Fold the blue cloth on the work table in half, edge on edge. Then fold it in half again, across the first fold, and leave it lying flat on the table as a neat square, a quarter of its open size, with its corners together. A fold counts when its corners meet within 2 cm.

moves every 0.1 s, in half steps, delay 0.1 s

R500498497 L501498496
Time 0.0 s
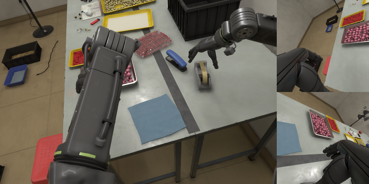C549 R540633390500600500414500552081t513490603i518589604m503589605r489590602l476588586e629618370 L459597335500600500584500446081t513510603i518411604m503410605r489410602l476412586e475565247

R500494497 L500494497
R500484497e500486500 L500486497e500488503
R501470499e500472500 L500470497e500474503
R503454497e500454500 L503454497e500456503
R501440496e499442501 L501440496e503446503
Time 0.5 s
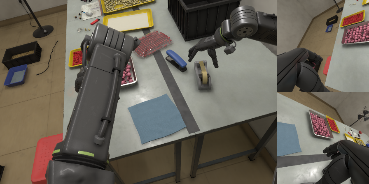C549 R540632390500600500414500552081t513490603i518589604m503589605r489590602l476588586e628617370 L459596336500600500584500446081t513510603i518411604m503410605r489410602l476412586e475563247

R501432496e497436503 L501432496e504442504
R500434497e497438503 L501434496e503444503
R500436497e499440501 L501438499e502446504
R500440497e499442501 L501440499e500444503
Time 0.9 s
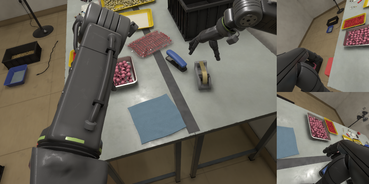C549 R540622390500600500414500552081t513490603i518589604m503589605r489590602l476588586e628608370 L459586335500600500584500446081t513510603i518411604m503410605r489410602l476412586e475555247

R500440497e500440500 L500442497e500442503
R503438497e500440500 L501438496e500442503
R503438497e500440500 L501440496e500442503
R501438496e500440500 L501438496e500442503
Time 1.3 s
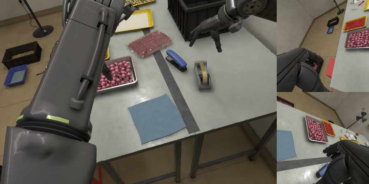C549 R540612391500600500414500552081t513490603i518589604m503589605r489590602l476588586e628599371 L459577336500600500584500446081t513510603i518411604m503410605r489410602l476412586e475546247

R500440497e500438500 L501440496e500442503
R500440497e500438500 L500442497e500442503
R500440497e500440500 L500442497e500442503
R500446497e501442499 L501446496e499444501
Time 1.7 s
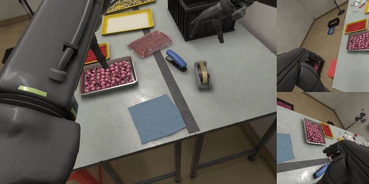C549 R540603390500600500414500552081t513490603i518589604m503589605r489590602l476588586e628589370 L459567336500600500584500446081t513510603i518411604m503410605r489410602l476412586e475536247

R501456496e503450497 L501456496e497450500
L501472496
hold
hold
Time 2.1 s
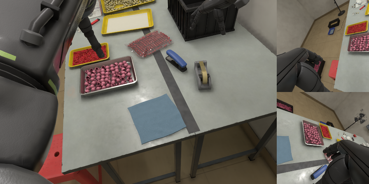C549 R540596390500600500414500552081t513490603i518589604m503589605r489590602l476588586e628581370 L459560335500600500584500446081t513510603i518411604m503410605r489410602l476412586e475528247

hold
hold
R501498499
R502504504496504502500
R502514513492510503500
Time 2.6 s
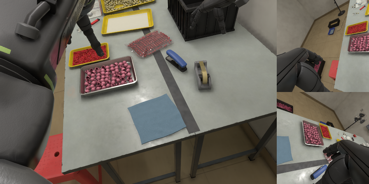C549 R540596390500600500414500552081t513490603i518589604m503589605r489590602l476588586e629581370 L459560336500600500584500446081t513510603i518411604m503410605r489410602l476412586e475528247

R502526521485518505500e497524497
R501542528479524508500e490538496
R499558534473532508500e488550495
R492578536466536510500e484560494
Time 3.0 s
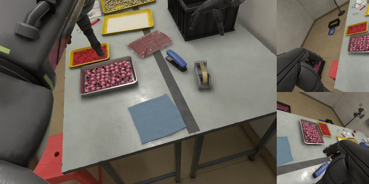C549 R540598393498600494417501556081t513490603i518589604m503589605r489590602l476588586e628584370 L459560336500600500584500446081t513510603i518411604m503410605r489410602l476412586e475527247

R483596533462540509500e472568496
R470614527456540509500e460576496
R451628515454540506500e445582498
R429640500451538503500e428584499
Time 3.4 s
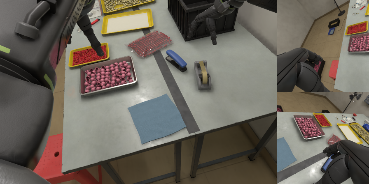C549 R538613399490596474432512572081t513490603i518589604m503590605r489590602l476588586e625594369 L459560336500600500584500446081t513510603i518411604m503410605r489410602l476412586e475527247

R406646481452534499500
R382648460456528495500e390578502
R363642439463522490500e374566504
R348630423471516484500e359550506
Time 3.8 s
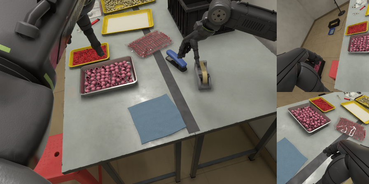C549 R527633398483587455444529578081t513490603i518589604m503590605r489590602l476588586e612607369 L459560336500600500584500446081t513510603i518411604m503410605r489410602l476412586e475527247

R342614412481512482500e349532505
R342596409492506479500e342512504
R348576411505504477500e340492502
R358554424517500475500e340474500
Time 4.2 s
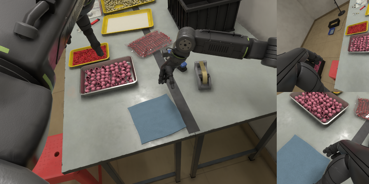C549 R502655384487580441455548575081t513490603i518589604m503590605r489590602l476588586e590613369 L459560336500600500584500446081t513510603i518411604m503410605r489410602l476412586e475527247

R372534442529500478500e347458498
R385514465539500481500e357444493
R400496487546500485500e369434491
R413480506549500488500e385430486
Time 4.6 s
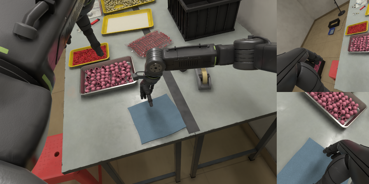C549 R481663374498586450461545580081t513490603i518589604m503590605r489590602l476588586e567608369 L459560336500600500584500446081t513510603i518411604m503410605r489410602l476412586e475527247

R426468521551502492500e399430486
R436458531548502495500e417434484
R449454535544502497500e434444483
R460456534537502498500e447452484
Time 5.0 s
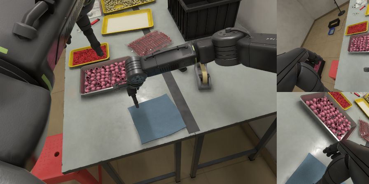C549 R468660377503596473464526590081t513490603i518589604m503590605r489590602l476588586e551598367 L459560336500600500584500446081t513510603i518411604m503410605r489410602l476412586e475527247

R473464527527502500500e463464487
R484474518518502501500e476476491
hold
hold
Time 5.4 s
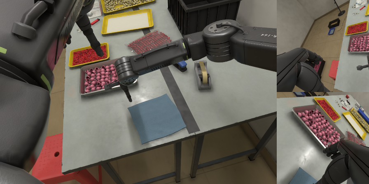C549 R463654383503599490465511593081t513490603i518589604m503590605r489590602l476588586e544591366 L459560335500600500584500446081t513510603i518411604m503410605r489410602l476412586e475527247

R500496500
hold
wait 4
R504496496
hold
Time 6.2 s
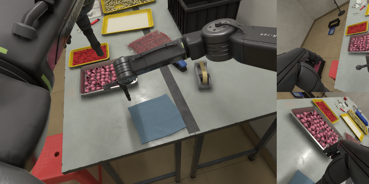C549 R462654383503600492465509593081t513490603i518589604m503590605r489590602l476588586e543590365 L459560335500600500584500446081t513510603i518411604m503410605r489410602l476412586e475527247

hold
hold
R501526496t500501500i500499500m500499500r500499500l500499500
R500556497t500506501i500494501m500493500r500493500l500495503
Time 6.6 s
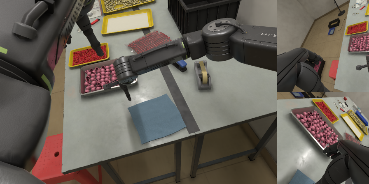C549 R463653383503600492465509593081t513490603i518589604m503590605r489590602l476588586e544590366 L459560335500600500584500446081t513510603i518411604m503410605r489410602l476412586e475527247

R500578497501500501500t500511501i500488501m500488500r500488500l500492504
R498586496t500515501i500486501m500488500r500488500
R501588496501498501500t500513500i500488500m500488500r500488500l501493503
R501590496t500512500i500489500m500488500r500488500l501492502
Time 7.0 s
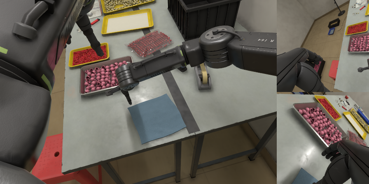C549 R462662383503600492465509593071t513497604i518580605m503581605r490581602l476582589e542595362 L459560335500600500584500446081t513510603i518411604m503410605r489410602l476412586e475527247

R503586497t500512500i500489500m500488500r500488500l500488502
R503576497t500506500i500490500m500489500r500489500l500486501
R501560499t500504500i500495500m500495500r500495500l500495500
R504544498t500503500i500494500m500495500r500495500l500496500
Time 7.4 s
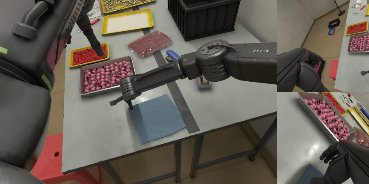C549 R462676383503600492465509593042t513512605i518566606m503567605r490567602l477570592e539602356 L459560335500600500584500446081t513510603i518411604m503410605r489410602l476412586e475527247

R504524496t500503500i500495500m500495500r500495500l500496500
R505512491t500506500i500494500m500495500r500495500l500492500
R505502488t500504500i500495500m500495500r500495500l500495500
R507502487t500507500i500494500m500495500r500495500l500495500
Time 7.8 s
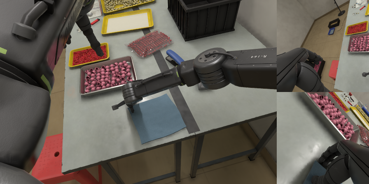C549 R462683383502600492464508593030t513516605i518559606m503559605r490559602l477562592e538605353 L459560335500600500584500446081t513510603i518411604m503410605r489410602l476412586e475527247

R505502486503500500500i500494500m500495500r500495500l500495500
R505502486506500503500t500505500i500494500m500495500r500495500l500495500e502498504
R506502484509500502500t500505500i500494500m500495500r500495500l500495500
R507500487510500504500t500505500i500493500m500495500r500495500l500495500
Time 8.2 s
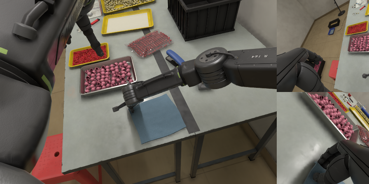C549 R463683382502600493464507593019t513522605i518553606m503554605r490554602l477556592e539605354 L459560335500600500584500446081t513510603i518411604m503410605r489410602l476412586e475527247

R507500487510500504500t500505500i500493500m500495500r500494500l500494500
R507500490509500502500t500505500i500493500m500494500r500494500l500494500
R504500493507500501500t501505500i500493499m500494500r500494500l500494500
R505496494t500505500i500492498m500494500r500494500l500494500
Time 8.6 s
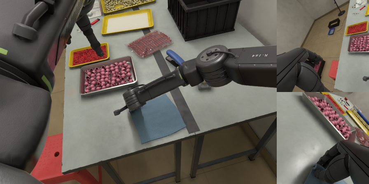C549 R463683380500600499464501593006t512528605i518546606m503548606r490547603l476549592e540605355 L459560335500600500584500446081t513510603i518411604m503410605r489410602l476412586e475527247

R505472491509496502500t500506499i500495498m500494499r500494500l501494500
R508446486513494504500t500502499m500493499r500495499l501494500
R513420474517490508500t501508498i499495498m500497498
R518408462520488508500t502514496i499493497m500496497
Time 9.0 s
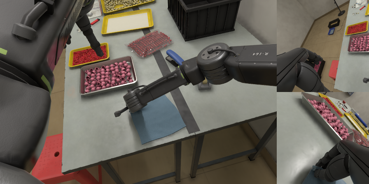C549 R464680379499600503463497593003t512527606i518542606m503543607r489540603l477542592e541604357 L459560336500600500584500446081t513510603i518411604m503410605r489410602l476412586e475527247

R523410445522486509500t502519494i499492497m501496497r500499500e531462543
R527420430522486509500e523468532
R529434418520486510500e507462522
R530450414519488509500e478434512
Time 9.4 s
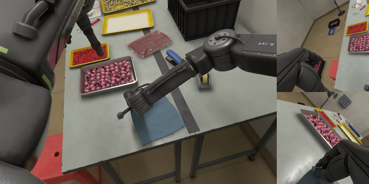C549 R466668374494599512458486590002t512528605i518542605m503543606r489539602l477540592e547598365 L459560335500600500584500446081t513510603i518411604m503410605r489410602l476412586e475527247

R524468435513492507500e469432504
R517484464509496502500
hold
hold
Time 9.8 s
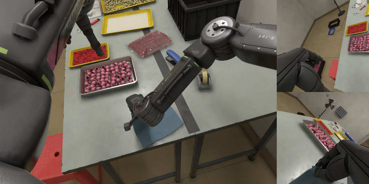C549 R470660362488597521453475585002t513528605i519542606m504543606r489538602l477540592e544589366 L459560335500600500584500446081t513510603i518411604m503410605r489410602l476412586e475527247

hold
hold
hold
hold
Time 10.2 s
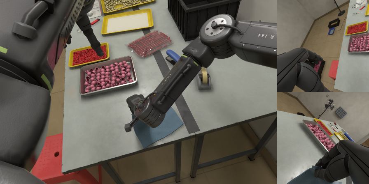C549 R470660362488597522453475585002t513528605i519542606m504543606r489538602l477540592e544588366 L459560336500600500584500446081t513510603i518411604m503410605r489410602l476412586e475527247

hold
R503498494500498500500
R508502480503490503500e496496499
R515506463507482504500e497494500
R522510447509476505500e490488496
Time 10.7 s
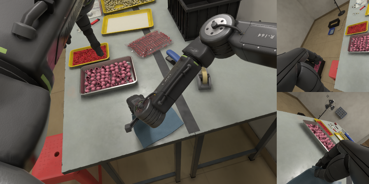C549 R470660361488597522452475584002t513528605i519542606m504543606r489538602l477540592e544588366 L459560335500600500584500446081t513510603i518411604m503410605r489410602l476412586e475527247

R523516440509472505500e487490493
R526532434507472504500e482502487
R525550431506474503500e482520481
R525564431501478501500e486538477
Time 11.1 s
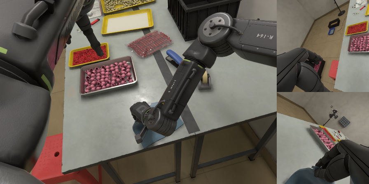C549 R473663353482595524442469576002t513528605i519542606m504543606r489538602l477540592e542587366 L459560335500600500584500446081t513510603i518411604m503410605r489410602l476412586e475527247

R524568435500480500500e488542475
R520562445500482500500
R517556455500486500500
R511544467
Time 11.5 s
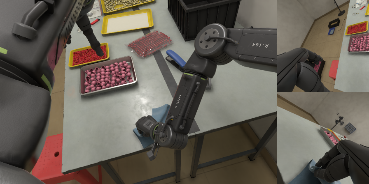C549 R477673343478595523434468568002t513528605i519542606m504543606r489538602l477540592e540593362 L459560335500600500584500446081t513510603i518411604m503410605r489410602l476412586e475527247

R509534478
R506522484t500513496i498495498m500498498r500503500l499504500
R507512490t500508498i499499499m500500499r500506500l499505500
R507502490t500499499i499509500m500508499r499512500l499513500
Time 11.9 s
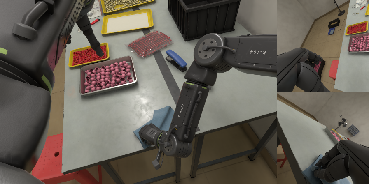C549 R478679339478595522432469566002t513528605i519543606m504543606r489539602l477540592e539597359 L459560335500600500584500446081t513510603i518411604m503410605r489410602l476412586e475527247

R508496488t500504499i500504499m500503499r500507500l500507500e491494495
R509488481499498501500t500498499i500512499m500508499r500508500l500509500e464464483
R514476485499500499500t500501499i500506498m500502500r501503500l501503500e441424476
R518444498493498490500t500493500i500510499m500507501r500507500l500507500e455392496
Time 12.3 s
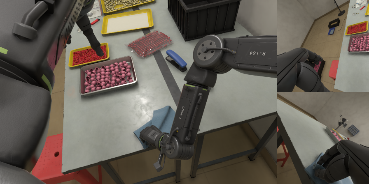C549 R479679337477595522432468566007t513529605i518549605m504549605r489548602l476550592e538597358 L459560335500600500584500446081t513510603i518411604m503410605r489410602l476412586e475527247

R524416522487498482500t500497500i500502500m500503500r500504500l501504500e491372530
R524418560479496475500t500491500i500506501m500508500r500508500l500508500e545392566
R521438595476492475500t500496500i500501501m500503500r500504500l500504500e589424587
R515464625476490475500t500492500i500505500m500507500r500507500l500507500e623468594
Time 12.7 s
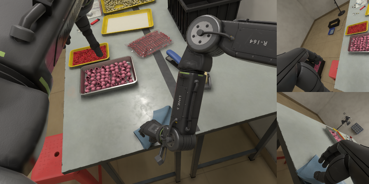C549 R482670339483597516429477566019t513524604i518556605m504555605r489555602l477557592e535580361 L459560335500600500584500446081t513510603i518411604m503410605r489410602l476412586e475527247

R510478643478488477500t500497500i500502500m500502500r500503500l500503500e628492582
R509488647479486478500t500496500i500504500m500504500r500504500l500504500e622506566
R510494645481486480500e601510547
R511496630484488482500t500498500r500502500e566506528
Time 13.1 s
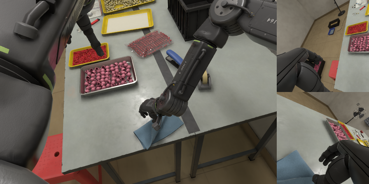C549 R484666359497600503423495564029t512518604i518560605m504560605r489561602l477563592e553576374 L459560336500600500584500446081t513510603i518411604m503410605r489410602l476412586e475527247

R509496609488490486500m500501500e545504517
R506496573m500501500
R502496540
hold
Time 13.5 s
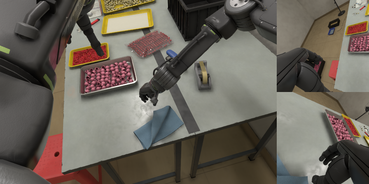C549 R486666377506600495420507559033t512517604i518562605m504562605r489563602l477564592e562577378 L459560336500600500584500446081t513510603i518411604m503410605r489410602l476412586e475527247

hold
R501498499500500500500
hold
hold
R505516488500490500500
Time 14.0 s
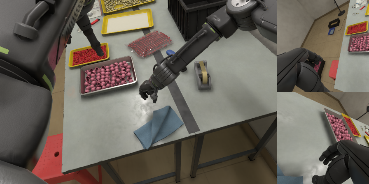C549 R486666379506600495419508558033t512517604i518562605m504563605r489563602l477564592e563577378 L459560336500600500584500446081t513510603i518411604m503410605r489410602l476412586e475527247

R510536480500478500500
R514556473501472499500
R517566472501470499500
R513568480500478500500
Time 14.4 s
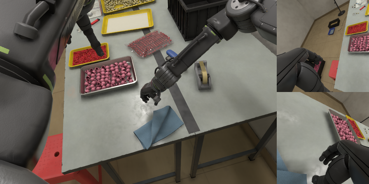C549 R487670377507600496415508552033t512517604i518562605m504563605r489563602l477564592e563579378 L459560336500600500584500446081t513510603i518411604m503410605r489410602l476412586e475527247

R509564487500486500500
R505554494
R503540497t500502500i500498500m500497500r500497500l500498500
R504522496t500503500i500499500m500499500r500494500l500495500
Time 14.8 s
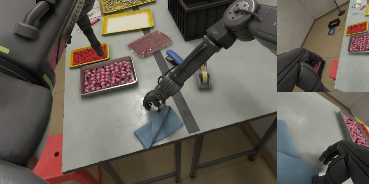C549 R488680375508600496410508543033t512517604i518562605m504563605r489563602l477564592e562585377 L459560336500600500584500446081t513510603i518411604m503410605r489410602l476412586e475527247

R505510494t501508499i500497499m500498499
R511504491t500504500i500497500m500496500r500497500l500498500
R512504490t500503500i500493500m500494500r500495500l500495500
R514504491501498501500t500502501i500491501m500494501r500495500l500495500
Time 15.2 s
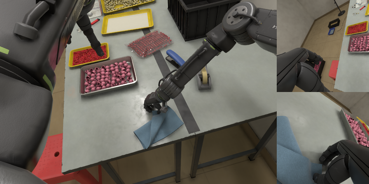C549 R489683375507600496410508543026t513522604i518560604m504560605r489557602l477560592e562587376 L459560335500600500584500446081t513510603i518411604m503410605r489410602l476412586e475527247

R514504491502498504500t500505500i500490500m500494500r500495500l500494500e511504502
R515502492505500507500t500508500i500496500m500495500r500495500l500494500e514510502
R517502491505500510500t500503500i500495500m500495500r500495500l500493500
R514502494505500510500t500503500i500495500m500495500r500495500l501494500
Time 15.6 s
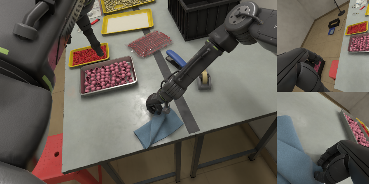C549 R490683374505600497410506542015t513525604i518552605m504553605r489552602l476554592e564588377 L459560335500600500584500446081t513510603i518411604m503410605r489410602l476412586e475527247

R511500494505500510500t500503500m500495500r500495500l501493499
R508500497i500494500m500494500r500495500l500493499
R506498497t500502501i500493500m500494500r500495500
R507480495505500507500t500503500i500492499m500494499r500495500l500495500
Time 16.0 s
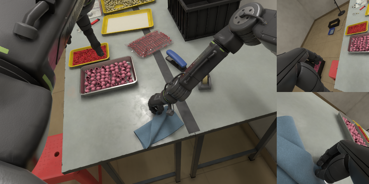C549 R491683373500600500409500542005t513530604i518549606m504548606r489545602l477545592e568590378 L459560335500600500584500446081t513510603i518411604m503410605r489410602l476412586e475527247

R510458495508502512500t500505500i499491498m500493499r500495500
R514440491509502519500t500507500i499492498m500493499r500496500
R519430485509502522500t500506500
R527432479511502524500t500507500
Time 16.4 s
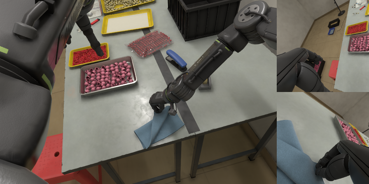C549 R492678373495600503410494543000t512532605i518541605m503540606r489540602l477540592e573589379 L459560336500600500584500446081t513510603i518411604m503410605r489410602l476412586e475527247

R534438477511502524500t501508498e560492509
R541450473512502525500t502511496i500496498m500497498
R544462470512502522500t501504498i500502500m500502499r500503500l500504500
R534476475509502517500t501503499
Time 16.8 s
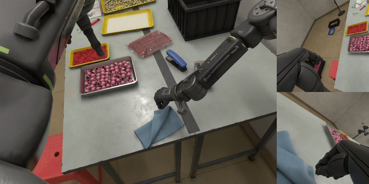C549 R497668370483598509412480543000t512534606i518540605m503539606r489539602l477540592e583588380 L459560335500600500584500446081t513510603i518411604m503410605r489410602l476412586e475527247

R521486484505500510500r500503500
Rt501507498i500499500
Rm500499500
hold
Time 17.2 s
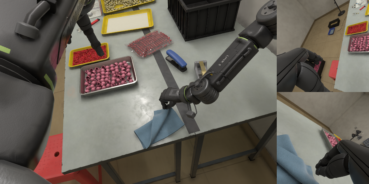C549 R501666367476596513414473542000t512534605i518541605m503542605r489542602l477544592e588589380 L459560336500600500584500446081t513510603i518411604m503410605r489410602l476412586e475527247

Rt501507498
Rt501506498
hold
Ri499498499
hold
Ri499497499
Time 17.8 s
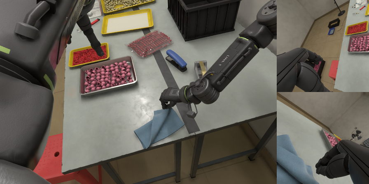C549 R501666367476596512414473542000t512535605i518542606m503542606r489542602l477544592e588589380 L459560336500600500584500446081t513510603i518411604m503410605r489410602l476412586e475527247

hold
hold
Rt502507498m500499499
hold
Rt502507498i500497499
Rt502507498
hold
hold
hold
hold
Rt501506498
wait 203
R492502503497488492500t502506498
R483506509494476486500t501501499i500502500m500503500r500505500l499504501
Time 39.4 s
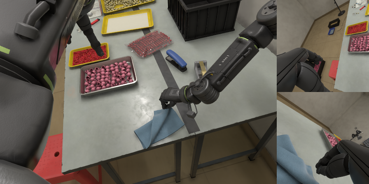C549 R501666367476596512414473542000t511536605i518542606m503542605r489542602l477544592e588589380 L459560336500600500584500446081t513510603i518411604m503410605r489410602l476412586e475527247

R475510512492466479500t501490500i500512501m500510500r500513501l499509501
R471510514492462476500t501482500i500518500m499518500r500516500l500517500
R469510513492460476500t501482500i500514499m501514500e436454504
R469510513493460475500i500512499m501512500r500509499e425442502
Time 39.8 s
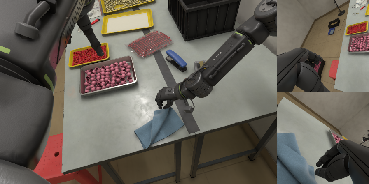C549 R498668369484598506406482530009t512529605i518550606m503550605r489552603l476552593e585585381 L459560336500600500584500446081t513510603i518411604m503410605r489410602l476412586e475527247

R469510513495460473500r500506500l501506500e409440495
R471512514496460475500
R472514512498464479500
R479518514501470482500e394450473
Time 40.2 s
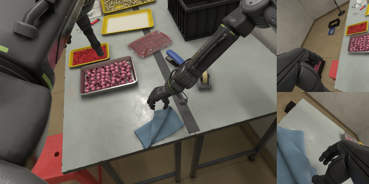C549 R493670371497600500400497508033t513517604i518562605m504562605r489562602l477563592e573577381 L459560336500600500584500446081t513510603i518411604m503410605r489410602l476412586e475527247

R484520512502476483500e404462469
R486528509502482486500e422490472
R487544505502488491500e447520475
R492550500e462538482
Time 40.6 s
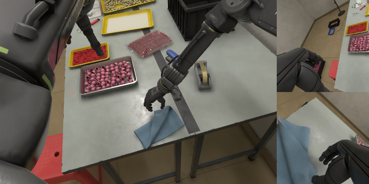C549 R491674373507600500400507493033t513516604i518562605m504562605r489562602l477564592e558571377 L459560336500600500584500446081t513510603i518411604m503410605r489410602l476412586e475527247

R496548499501496499500e475540485 Le499504504
R500534497e484530488
R501524499e488522489
R503514497e491514492
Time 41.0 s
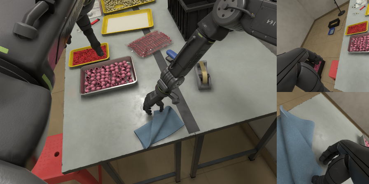C549 R489681373508600501401509490033t513516604i518562605m504562605r489562602l477564592e554576375 L459560336500600500584500446081t513510603i518411604m503410605r489410602l476412586e475527247

R501508496e493510493
Re494506495
hold
R504506496
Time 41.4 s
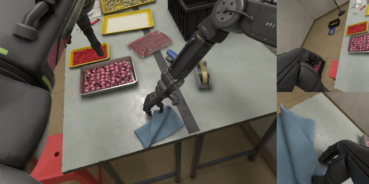C549 R489683373508600501401508490033t513516604i518561605m504562605r489562602l477564592e553577374 L459560335500600500584500446081t513510603i518411604m503410605r489410602l476412586e475527247

Ri500502500m499500500
hold
Rt500501500i500503500
R507504495t500502500i500502501r500496500l500497500e500506500
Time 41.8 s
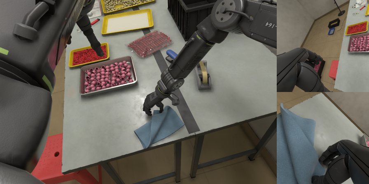C549 R489683373508600501401508490033t513516604i518561605m503562605r489562602l477564592e553577374 L459560335500600500584500446081t513510603i518411604m503410605r489410602l476412586e475527247

R508504497501500496500t500507499i500499500m500499500r500495500l500495500e504508501 Le500502503
R511504497500500494500t501511498i500496500m500498500e506508503 Le500500503
R514506497t501512498i500495500m501497500r500497500l500497500e506508500
R515504495500500494500t501507499r500498500l500498500e506508503
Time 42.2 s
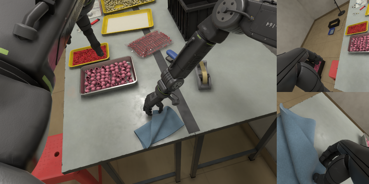C549 R489683373509600501401509490024t513523603i518560605m503560605r489558602l477560592e553577374 L459560335500600500584500446081t513510603i518411604m503410605r489410602l476412586e475527247

R515506495t500506499i500495500m500497500r500498500l500497500e510512504
R515506495500500497500t500505499i500495499m500497499r500497500l500496500e519514506
R517506496500500503500i500495499m500497499r500497500e527520512
R517504496500500506500t500504499i500496499m500497499r500497500l500497499
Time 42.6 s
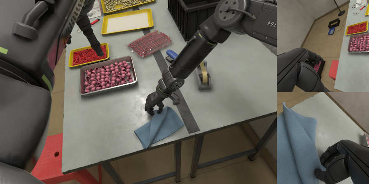C549 R491683373510599501401510490013t513531602i518555604m503557604r489555602l477556592e555578375 L459560335500600500584500446081t513510603i518411604m503410605r489410602l476412586e475527247

R517502499499500510500i500497500m500498500
R515502498499500513500m500498500r500498500
R514500497499500516500t500501500l500499500
R513500495499500513500t500501500i500498500m500498500r500498500
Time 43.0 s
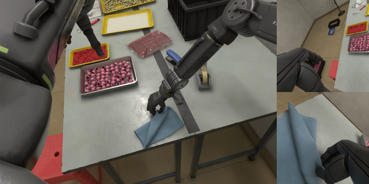C549 R492683374505600500401505489007t513534601i518552604m504555604r489552602l477554591e562582377 L459560336500600500584500446081t513510603i518411604m503410605r489410602l476412586e475527247

R510500498t500502500m500498500l500498500
R508490491499506507500i500497500r500498500
R508466491499518510500m500498500l500498500
R512444490499530516500t500502500i500497499m500497500
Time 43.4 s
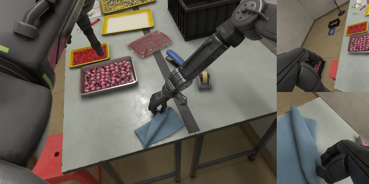C549 R493683373500600500400500491006t513534602i518551604m504554604r489550602l477552591e569586379 L459560336500600500584500446081t513510603i518411604m503410605r489410602l476412586e475527247

R518428492502540521500t501503499i500497499r500498500l500498500
R524424492504544525500t501504499i500497499m500497500
R528428488507546525500
R525442488507540522500i499497499l500499500
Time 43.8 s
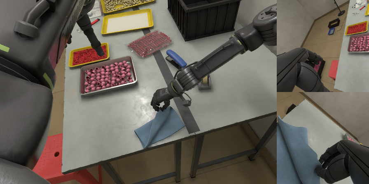C549 R496673371490600501401490510004t513534602i518550604m503552605r489548602l477550591e586593379 L460560336500600500584500446081t513510603i518411604m503410605r489410602l476412586e475527247

R517462491t501504499i499496499m500498499r500499500
R508480494502514510500
Rt501504499m500498499l500499500
Rm500498499r500499500
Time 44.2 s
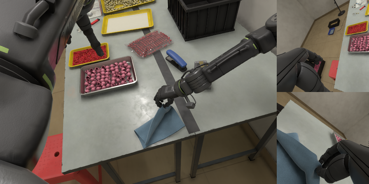C549 R499667370483598505405482524003t513535602i517550604m503551604r489547602l477549591e595596378 L459560336500600500584500446081t513510603i518411604m503410605r489410602l476412586e475527247

Rt501505499i500496499
R500498497
Rm500497500l500499500
Rt501505498i500495499r500499500
hold
R500498497t501506498i500494498m500497499r500498500l500499500
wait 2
R500498497l500499500
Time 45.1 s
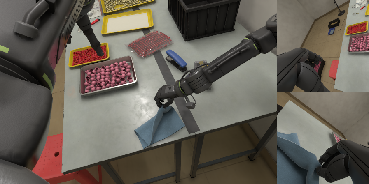C549 R498667370482598505405481524002t513535603i518549605m503549605r489545602l476547591e595597378 L459560336500600500584500446081t513510603i518411604m503410605r489410602l476412586e475527247

R504498493501504501500
R511494488503512506500
R519492482503518508500
R523488478503522511500
R525490476505524513500m500497499
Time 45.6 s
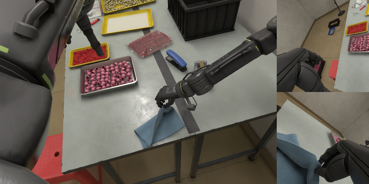C549 R500667369480598506406479528002t513535603i518549605m503549605r489544602l476546591e597598377 L459560336500600500584500446081t513510603i518411604m503410605r489410602l476412586e475527247

R525496476505526513500
R526502478506526511500
R525504476506526511500
R529514472506528511500
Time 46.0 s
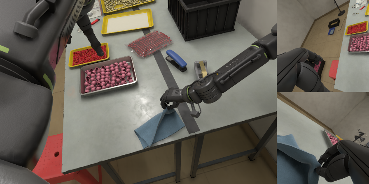C549 R503666366476596512412473540001t513535603i518549605m503548604r489544602l476546591e600601375 L459560336500600500584500446081t513510603i518411604m503410605r489410602l476412586e475527247

R531526466506536511500
R532540462506542508500t501506498e487558469
R531546463506548505500e477566466
R527548468503548503500
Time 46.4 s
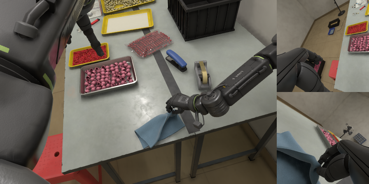C549 R508669362473594519422467554001t512535603i518549605m503548604r489544602l476546591e601607372 L459560336500600500584500446081t513510603i518411604m503410605r489410602l476412586e475527247

R522546474501544501500
R515540481500538500500e481558458
R509532487500528500500e489550462
R505524491501518499500e493538469
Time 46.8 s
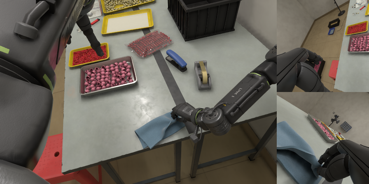C549 R512677358477594526438465570000t512535603i518549605m503548605r489544602l476546591e597617366 L459560336500600500584500446081t513510603i518411604m503410605r489410602l476412586e475527247

R503514494
hold
hold
hold
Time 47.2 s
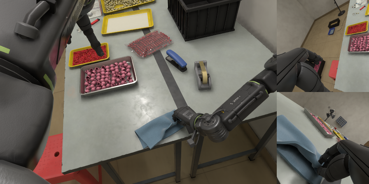C549 R513680358479594528443465575000t512535603i518549605m503548605r489544602l476546591e597622362 L459560336500600500584500446081t513510603i518411604m503410605r489410602l476412586e475527247

hold
R499490504
R495482512e504498501
R491482519e506498500
R488488522e506502497
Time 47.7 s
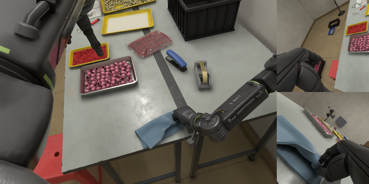C549 R512679358480594528444465575000t512535603i518549605m503548605r489544602l476546591e597621362 L459560336500600500584500446081t513510603i518411604m503410605r489410602l476412586e475527247

R492498517
R498508509
R500512500
R504510496e505512488
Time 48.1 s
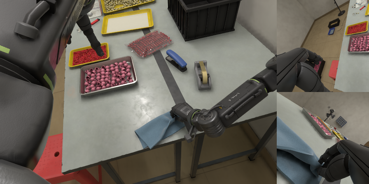C549 R511678361480594528443466575000t512535603i518549605m503548605r489544602l476546591e598622362 L459560336500600500584500446081t513510603i518411604m503410605r489410602l476412586e475527247

R503506494
hold
hold
hold
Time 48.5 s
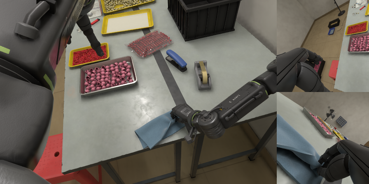C549 R511680361480594528443465575000t512535603i518549605m503548605r489544602l476546591e599623361 L459560336500600500584500446081t513510603i518411604m503410605r489410602l476412586e475527247

R503498494
R505498491t502503499i499497499m501499500r500502500l500502501e507506490
R508498488t501492501i499504500m501506500r500508500l500508501e512510487
R511498485t501492502i500503501m500504501l500507500e516512482
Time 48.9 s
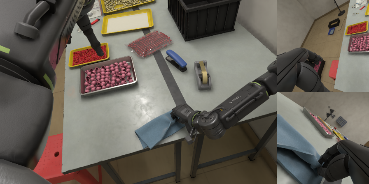C549 R511680360480594528444465575001t512535603i518549605m503548605r489545602l476547592e599623360 L459560336500600500584500446081t513510603i518411604m503410605r489410602l476412586e475527247

R515496481497500497500t501485502i500509501m500509501r500510500l500509500e520514481
R519492474493500496500t500493501i500504501m500504501r500504500l501504500e523514478
R521486468490496493500t500492500i500506500m500506500r500507500l501507500e529512480
R524482465488492492500t500499500i500500499m500500499r500502500l500502500e532504486
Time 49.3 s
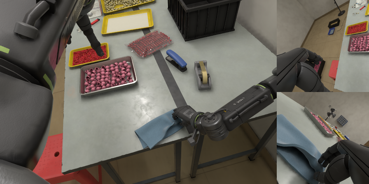C549 R514679358481595526443468576020t512523605i518556606m503556606r489555602l477556592e602625357 L459560336500600500584500446081t513510603i518411604m503410605r489410602l476412586e475527247

R520472472488480489500t500496500i500503500m500503500r500505500l500505500e531484507
R515462481487468488500t500498500r500502500l500502500
R505456488487458488500t500497500i500503500m500503500r500503500l500503500
R497456492488452489500
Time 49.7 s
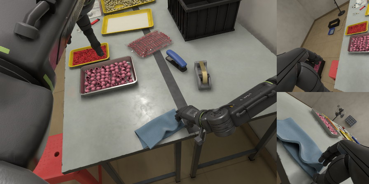C549 R517675353484597518433476570026t512520604i518559606m503559606r489559602l477561592e607624357 L459560335500600500584500446081t513510603i518411604m503410605r489410602l476412586e475527247

R487462491490450488500l500502500
R477468490491450489500t500499500i500502500m500501500r500501500
R468476487492450488500t500499500i500501500m500501500
R461482486492450488500i500501500m500501500r500501500l500501500
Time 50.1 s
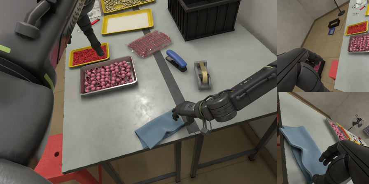C549 R514670352487599508416485551029t512518604i518560605m503560605r489561602l477562592e608615364 L459560336500600500584500446081t513510603i518411604m503410605r489410602l476412586e475527247

R456488486494450486500t500499500m500501500
R453490486495450487500t500499500i500501500m500501500r500501500l500501500
R450492486495450487500
R449494488497452489500t500499500m500501500l500501500
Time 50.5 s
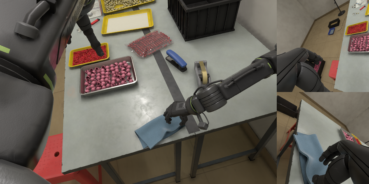C549 R508668350493600503404493527031t512518604i518561605m503561605r489562602l477563592e603612368 L459560336500600500584500446081t513510603i518411604m503410605r489410602l476412586e475527247

R444494487497452489500
R443496485498452487500i500501500r500501500
R443496483498450487500
R443496483501450487500t500499500l500501500
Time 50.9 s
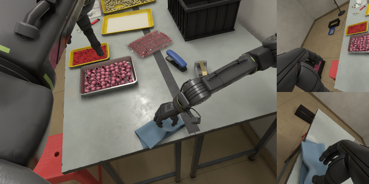C549 R499668348500600500400500502033t512517604i518562605m503562605r489562602l477564592e594610371 L459560336500600500584500446081t513510603i518411604m503410605r489410602l476412586e475527247

R443494483501450487500e417484508
R443494483502450489500m500501500r500501500
R443496483502450489500
R441496484505450488500t501499500i500501500l500501500
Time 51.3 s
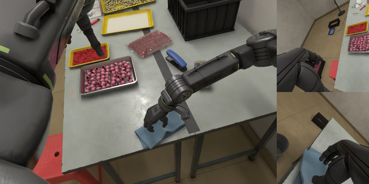C549 R491668346506600501403506478034t512516604i518563605m503562605r489563602l477565592e582608372 L459560336500600500584500446081t513510603i518411604m503410605r489410602l476412586e475527247

R443496483505450488500
R443496483505452488500
R448496482505456491500
R458496483504464493500
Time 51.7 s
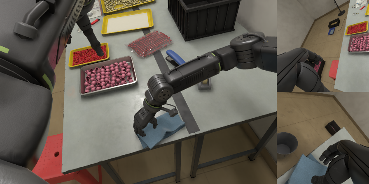C549 R481668343512599507414514450035t513516604i518563605m503563605r489564602l477566592e568607370 L459560336500600500584500446081t513510603i518411604m503410605r489410602l476412586e475527247

R474498487504476496500
R487498491
hold
hold
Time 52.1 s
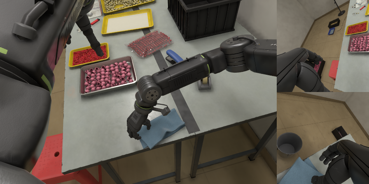C549 R477668341514599510422517440035t513516604i518563605m503563605r489564602l477566592e560607368 L459560335500600500584500446081t513510603i518411604m503410605r489410602l476412586e475527247

hold
hold
R508526491493500510500t500502500i500499500m500499500r500498500l500498500
R514550485488500516500t500507499i500497500m500498500
R516568485487500518500t500501500i500499500m500499500
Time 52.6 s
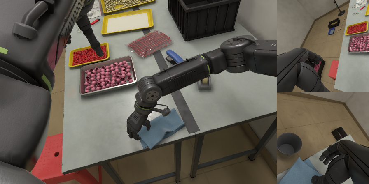C549 R477669341512599509422515439034t513516604i518563605m503563605r489563603l477565592e560607367 L459560335500600500584500446081t513510603i518411604m503410605r489410602l476412586e475527247

R512568490491500513500t500505500i500497500m500498500
R507556493t500498500i500499500m500499500
R503540494
R501524496
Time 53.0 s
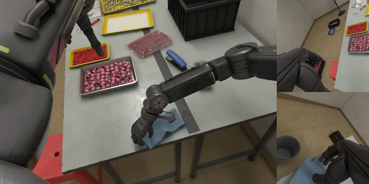C549 R478678339505600504421507439028t513520604i518561605m503561605r489562602l477564592e564613365 L459560336500600500584500446081t513510603i518411604m503410605r489410602l476412586e475527247

R501514499
R501506499
hold
hold
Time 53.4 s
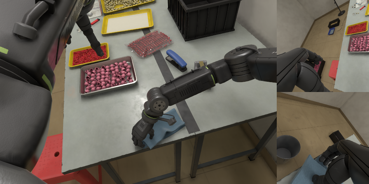C549 R478682339505600503421506439030t513518604i518560605m503561605r489562602l477564592e564614364 L459560335500600500584500446081t513510603i518411604m503410605r489410602l476412586e475527247

Rt500500501
hold
R501500499t500499501i500501500
R503500500
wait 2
R503498500499500504500t500504499i500499500r500495500l500496500
R504496501495500509500t500508498i500497499m500498499r500494500l500494500
R509496502t501512497i500495499m500497499
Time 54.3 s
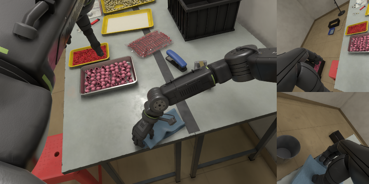C549 R479682339505600503421506439030t513518605i518561605m503561605r489561603l477563592e564614364 L459560335500600500584500446081t513510603i518411604m503410605r489410602l476412586e475527247

R509496502495500506500t501512497i500495499
R509496502m500498500
R509496502t500505499i500497500m500498500r500498500l500498500
R509498502499500501500m500498500
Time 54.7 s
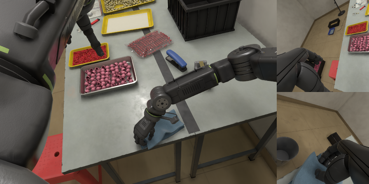C549 R480682340501600501421501439014t514531602i518556604m503558604r489556602l477558592e567615365 L459560336500600500584500446081t513510603i518411604m503410605r489410602l476412586e475527247

R509498502t500502500i500497500m500498500r500498500l500497500
R507498504t500502500i500497500m500497500r500498500
R509498505t500502500r500498500l500498500
R507498504t500503500i500498500m500497500r500497500l500498500
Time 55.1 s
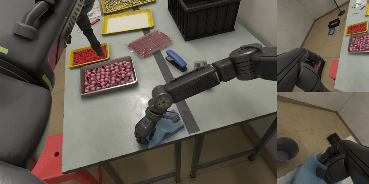C549 R481681341500600500421500439009t514533602i518553604m503556604r489554602l477555592e568614365 L459560335500600500584500446081t513510603i518411604m503410605r489410602l476412586e475527247

R507498504i500497500l500497500
Rt500503499i500497499r500498500
R503496500t500503499i500496499m500498500r500497500l500497500
R499492499501504501500t500504499m500497500
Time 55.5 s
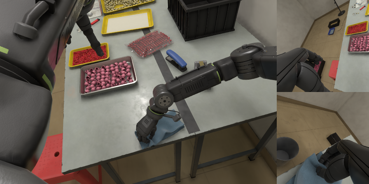C549 R482681342500600500421500439005t514535602i518551605m503553604r489551603l476552592e569614366 L459560336500600500584500446081t513510603i518411604m503410605r489410602l476412586e475527247

R494488500501508501500
R487486502499516501500e494492503
R482488505499522501500t500504499i499496499m500498499r500499500l501499500
R478492507500526500500
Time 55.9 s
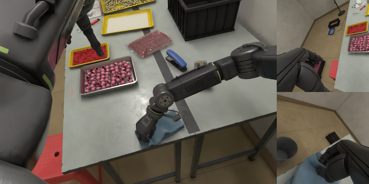C549 R481680342500600500419500441003t514536602i518551604m503551605r489549603l476550592e569614366 L459560336500600500584500446081t513510603i518411604m503410605r489410602l476412586e475527247

R476496505500526500500r500499500l500499500
R483500504t500505499l500499500
R492504500i500495499r500499500
R499504499m500498500
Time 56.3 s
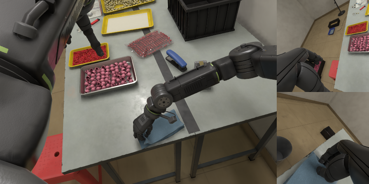C549 R477679343500600500412500453003t513536602i517551605m503551605r489548603l477549592e568613366 L459560336500600500584500446081t513510603i518411604m503410605r489410602l476412586e475527247

Rt501505498m500497499r500499500l500499500
Ri500494498r500498500l500498500
Rt501506498m500497499
hold
hold
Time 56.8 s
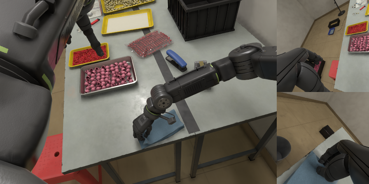C549 R477680343500600500411500454002t513536603i517550605m503550605r489545603l477547592e568614366 L459560336500600500584500446081t513510603i518411604m503410605r489410602l476412586e475527247

R497500497t500505498
R494502495t500503499i500496499
R490504493t500499500i500498500m500499500r500503500l500503500
R486504492t500495501i500499500m500501500r500505500l500505500
R484502491t499486501i500507500m500508500r500510499l500508500
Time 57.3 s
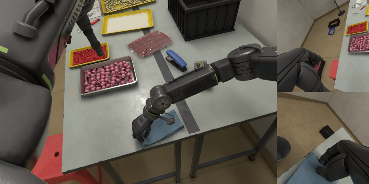C549 R476681343500600500411500454003t513535603i518551605m503550605r489547603l477548592e567614365 L459560336500600500584500446081t513510603i518411604m503410605r489410602l476412586e475527247

R485500489t499492501i500502500m500502500r500505500l500505500
R487494491501500499500t500489501i500507500m500506500r500508500l501507500
R487488491504500496500t500489500i500509500m500509500r500510500l500509500
R486478495508502488500t500488500i500511500m500511500r500512500l500511500
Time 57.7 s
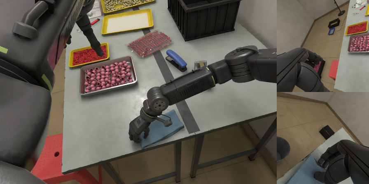C549 R473681342500600500411500454020t513523604i518555605m503555605r489555602l477556592e564615364 L459560336500600500584500446081t513510603i518411604m503410605r489410602l476412586e475527247

R484470499509504481500t500499500i500501500m500501500r500501500l500502499
R483466504512504478500t500498500i500502500m500502500r500503500l500504499
R485470505510504477500
R489478503508502483500
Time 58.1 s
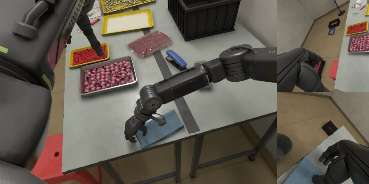C549 R471677342509599505411510455032t513517604i518561605m503562605r489562602l477563592e559612363 L459560335500600500584500446081t513510603i518411604m503410605r489410602l476412586e475527247

hold
Rt500499500
hold
R501498499
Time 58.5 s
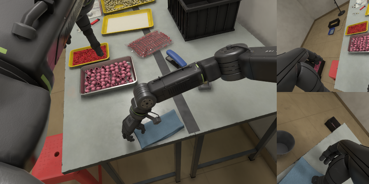C549 R470675343515599507412517456036t512515604i518563605m503564605r489564602l477565591e555610363 L459560335500600500584500446081t513510603i518411604m503410605r489410602l476412586e475527247

hold
R501502499
R506516500
R510532501501498501500
R510538501
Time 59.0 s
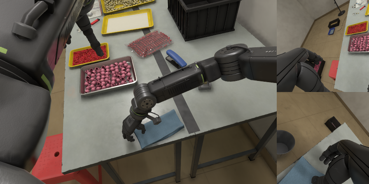C549 R470676343516599507412517456036t512515604i518563605m503564605r489564602l477565591e555610363 L459560335500600500584500446081t513510603i518411604m503410605r489410602l476412586e475527247

R508536500
R504528498
R503520500t500503500i500497500m500498500r500497500l500497500
R506510500501500499500i500498500m500499500r500496500
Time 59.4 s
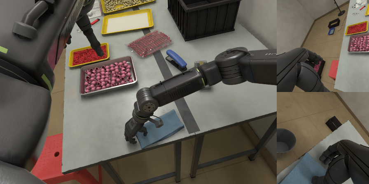C549 R471682343515599507412517456036t512515604i518563605m503564605r489564602l477565591e556613361 L459560335500600500584500446081t513510603i518411604m503410605r489410602l476412586e475527247

R508506500503500494500t501508499i500496500m500498500r500494500l500495500
R511504502504500493500t501511498i500494499m500497499r500495500l500495500
R513504504505500488500t501507499i500495500m500498500r500496500
R512504505505500488500t500508498i500494499m500497499r500497500l500497500
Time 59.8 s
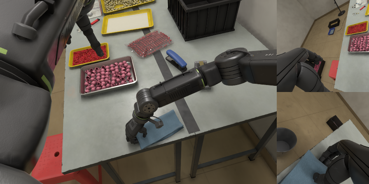C549 R472682343517598508412519456024t513524603i518558605m503561605r489558602l477560591e555613361 L459560335500600500584500446081t513510603i518411604m503410605r489410602l476412586e475527247

R512504505505500488500t500506499m500497500r500497500l500497500
R513502504503500494500t500506499i500496499m500497500r500497500
R514500505500500503500m500497500l500497500
R516498504493500513500t500504499i500497500r500497500
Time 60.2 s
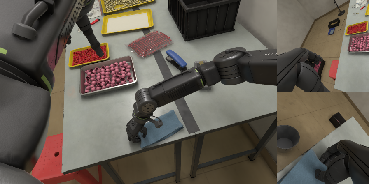C549 R474683344521597510413524456013t514530602i517554604m503557604r489555602l477557591e554612361 L459560335500600500584500446081t513510603i518411604m503410605r489410602l476412586e475527247

R517496505490500523500m500498500l500497500
R516494504484500532500t500503500i500497500m500498500r500497500
R514494505483500536500m500498500l500498500
Rm500498500l500498500
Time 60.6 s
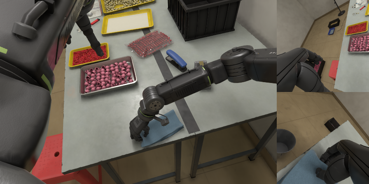C549 R475682345510599505411511455008t513532602i518552604m503555604r489552602l477554591e561613363 L459560335500600500584500446081t513510603i518411604m503410605r489410602l476412586e475527247

R506494503491500519500t500503499i500497499m500497500r500498500l500498500
R507476501492500517500t500503499i500496499r500498500l500498500
R513454504490500520500e542486522
R524436509487500526500t500503499r500498500l500498500
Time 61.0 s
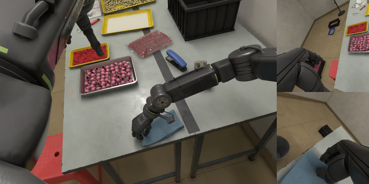C549 R476680345498600499411498455005t513533602i518550604m503552604r489550602l477551591e567615365 L459560335500600500584500446081t513510603i518411604m503410605r489410602l476412586e475527247

R539430514486500530500t500504499m500498500
R553432522484500532500
R565436527484500532500i500497500
R573448530483500533500i500496499r500499500l500499500
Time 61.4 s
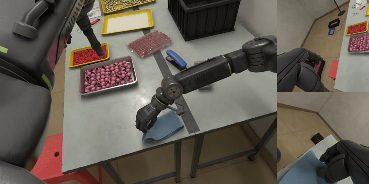C549 R481670348482598492413480456004t513534602i518550604m503552605r489548602l477550591e578612370 L459560336500600500584500446081t513510603i518411604m503410605r489410602l476412586e475527247

R573462530484500532500t500504499m500498499
R556476522r500498500l500499500
R532488513493500513500i499496499
R513494504497500506500
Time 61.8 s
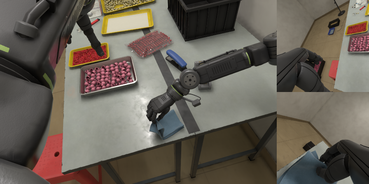C549 R491664352468593485417464458003t513534602i518550604m503551604r489547602l477549591e594609372 L460560336500600500584500446081t513510603i518411604m503410605r489410602l476412586e475527247

hold
Rt501505499i500495499m501498500l500499500
hold
hold
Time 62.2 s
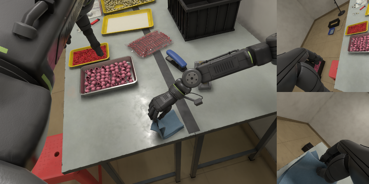C549 R492664352466593484417462458003t513535602i517550605m503551605r489546602l477548591e596609372 L459560336500600500584500446081t513510603i518411604m503410605r489410602l476412586e475527247

Rt501506498i500494498m500497499r500499500l500499500
Rl500499500
hold
Rm500497499r500499500
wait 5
Rl500499500
hold
hold
hold
hold
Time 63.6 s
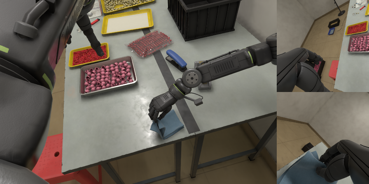C549 R492664352466593484417462458003t513535603i518550605m503550605r489545602l476546591e596609372 L459560336500600500584500446081t513510603i518411604m503410605r489410602l476412586e475527247

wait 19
R527502509496500510500
R552508523491500519500
R569520531491500519500
R569530534
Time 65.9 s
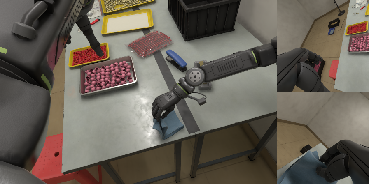C549 R494664353463591482419459459003t513535603i518550605m503550605r489545602l476546591e600610370 L459560336500600500584500446081t513510603i518411604m503410605r489410602l476412586e475527247

R559538530
R548544525
R536546517
R529546510
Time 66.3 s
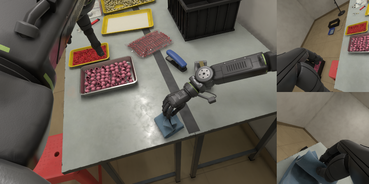C549 R505670359458588479421453460002t513535603i518550605m503550605r489545602l476546591e608614366 L459560336500600500584500446081t513510603i518411604m503410605r489410602l476412586e475527247

R521538506
R514530502
R507518501
hold
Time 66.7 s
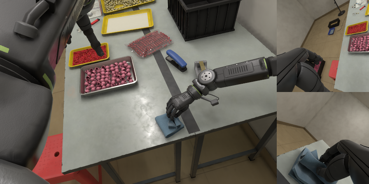C549 R508676360458588479421453460002t513535603i518550605m503550605r489545602l476546591e609617363 L459560336500600500584500446081t513510603i518411604m503410605r489410602l476412586e475527247

hold
hold
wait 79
R496496496
R491492492
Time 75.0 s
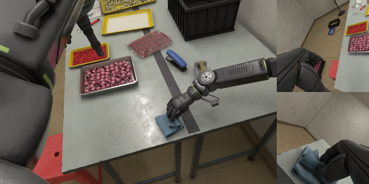C549 R508677361458588479421453460002t514535603i518550605m503550605r489545602l476546591e609618362 L459560336500600500584500446081t513510603i518411604m503410605r489410602l476412586e475527247

R487494491
R488498492t500506498e489502503
R496500496t500502499i500496499m500499500r500502500l500503501e493502502
R503500500t499496501i500500499m500501500r500506500l500506501e499500501
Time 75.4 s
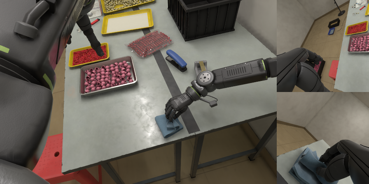C549 R506677360458588479421453460002t514535603i518550605m503550605r489545602l476546591e608618363 L459560336500600500584500446081t513510603i518411604m503410605r489410602l476412586e475527247

R510500504t499488502i500507500m500507500r500510500l500512500e503496503
R514500505501500499500t499487502i500508500m500508500
R524500509503500497500t500488501r500508500
R534496513503500494500t500495500m500502500l500503500
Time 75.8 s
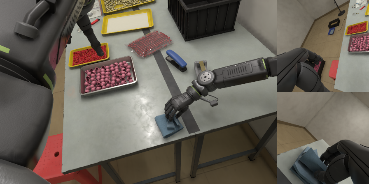C549 R508677360458589480421454460020t513524605i518556605m503556605r489554602l476557592e608617363 L459560336500600500584500446081t513510603i518411604m503410605r489410602l476412586e475527247

R542492517504500493500t500499500
R546482521505500488500t500499500i500502500m500502500r500503500l500503500
R545452519508500486500m500502500
R540414518509500481500t500498500i500502500m500503500r500502500l500503500
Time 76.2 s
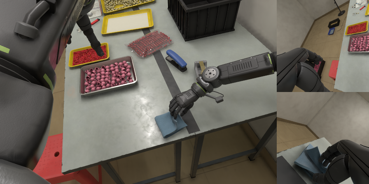C549 R513676363461590481420457459024t513521605i518558605m503557605r489558602l476559592e612613365 L459560336500600500584500446081t513510603i518411604m503410605r489410602l476412586e475527247

R530384511510500477500t500495500i500504500m500504500r500504500l500505500
R517370505512500475500t500497500i500502500m500502500r500502500l500503500
R508376500512500475500t500494500i500506500m500505500r500506500l501506500
R503394497510500480500m500504500
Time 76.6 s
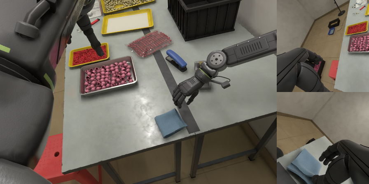C549 R519659366473596487415471457032t513517605i518562605m503562605r489562602l476564592e617596372 L459560336500600500584500446081t513510603i518411604m503410605r489410602l476412586e475527247

R501428499
R503462497502500491500l500501500
R501484499
hold
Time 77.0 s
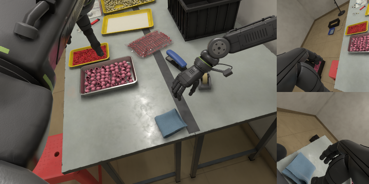C549 R519648366481598491413479456040t512513605i518566605m503565605r489566602l477568592e617586375 L459560336500600500584500446081t513510603i518411604m503410605r489410602l476412586e475527247

hold
hold
hold
hold
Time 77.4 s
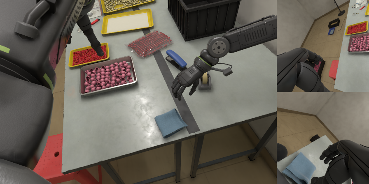C549 R519648366481598491413479456040t512513605i518566605m503565605r489566602l477568592e617586375 L459560336500600500584500446081t513510603i518411604m503410605r489410602l476412586e475527247

hold
hold
hold
hold
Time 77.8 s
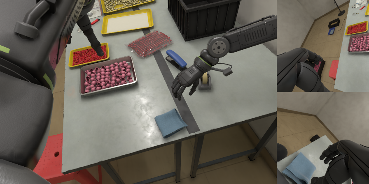C549 R519648366481598491413479456040t512513605i518566605m503565605r489566602l477568592e617586375 L459560336500600500584500446081t513510603i518411604m503410605r489410602l476412586e475527247

done
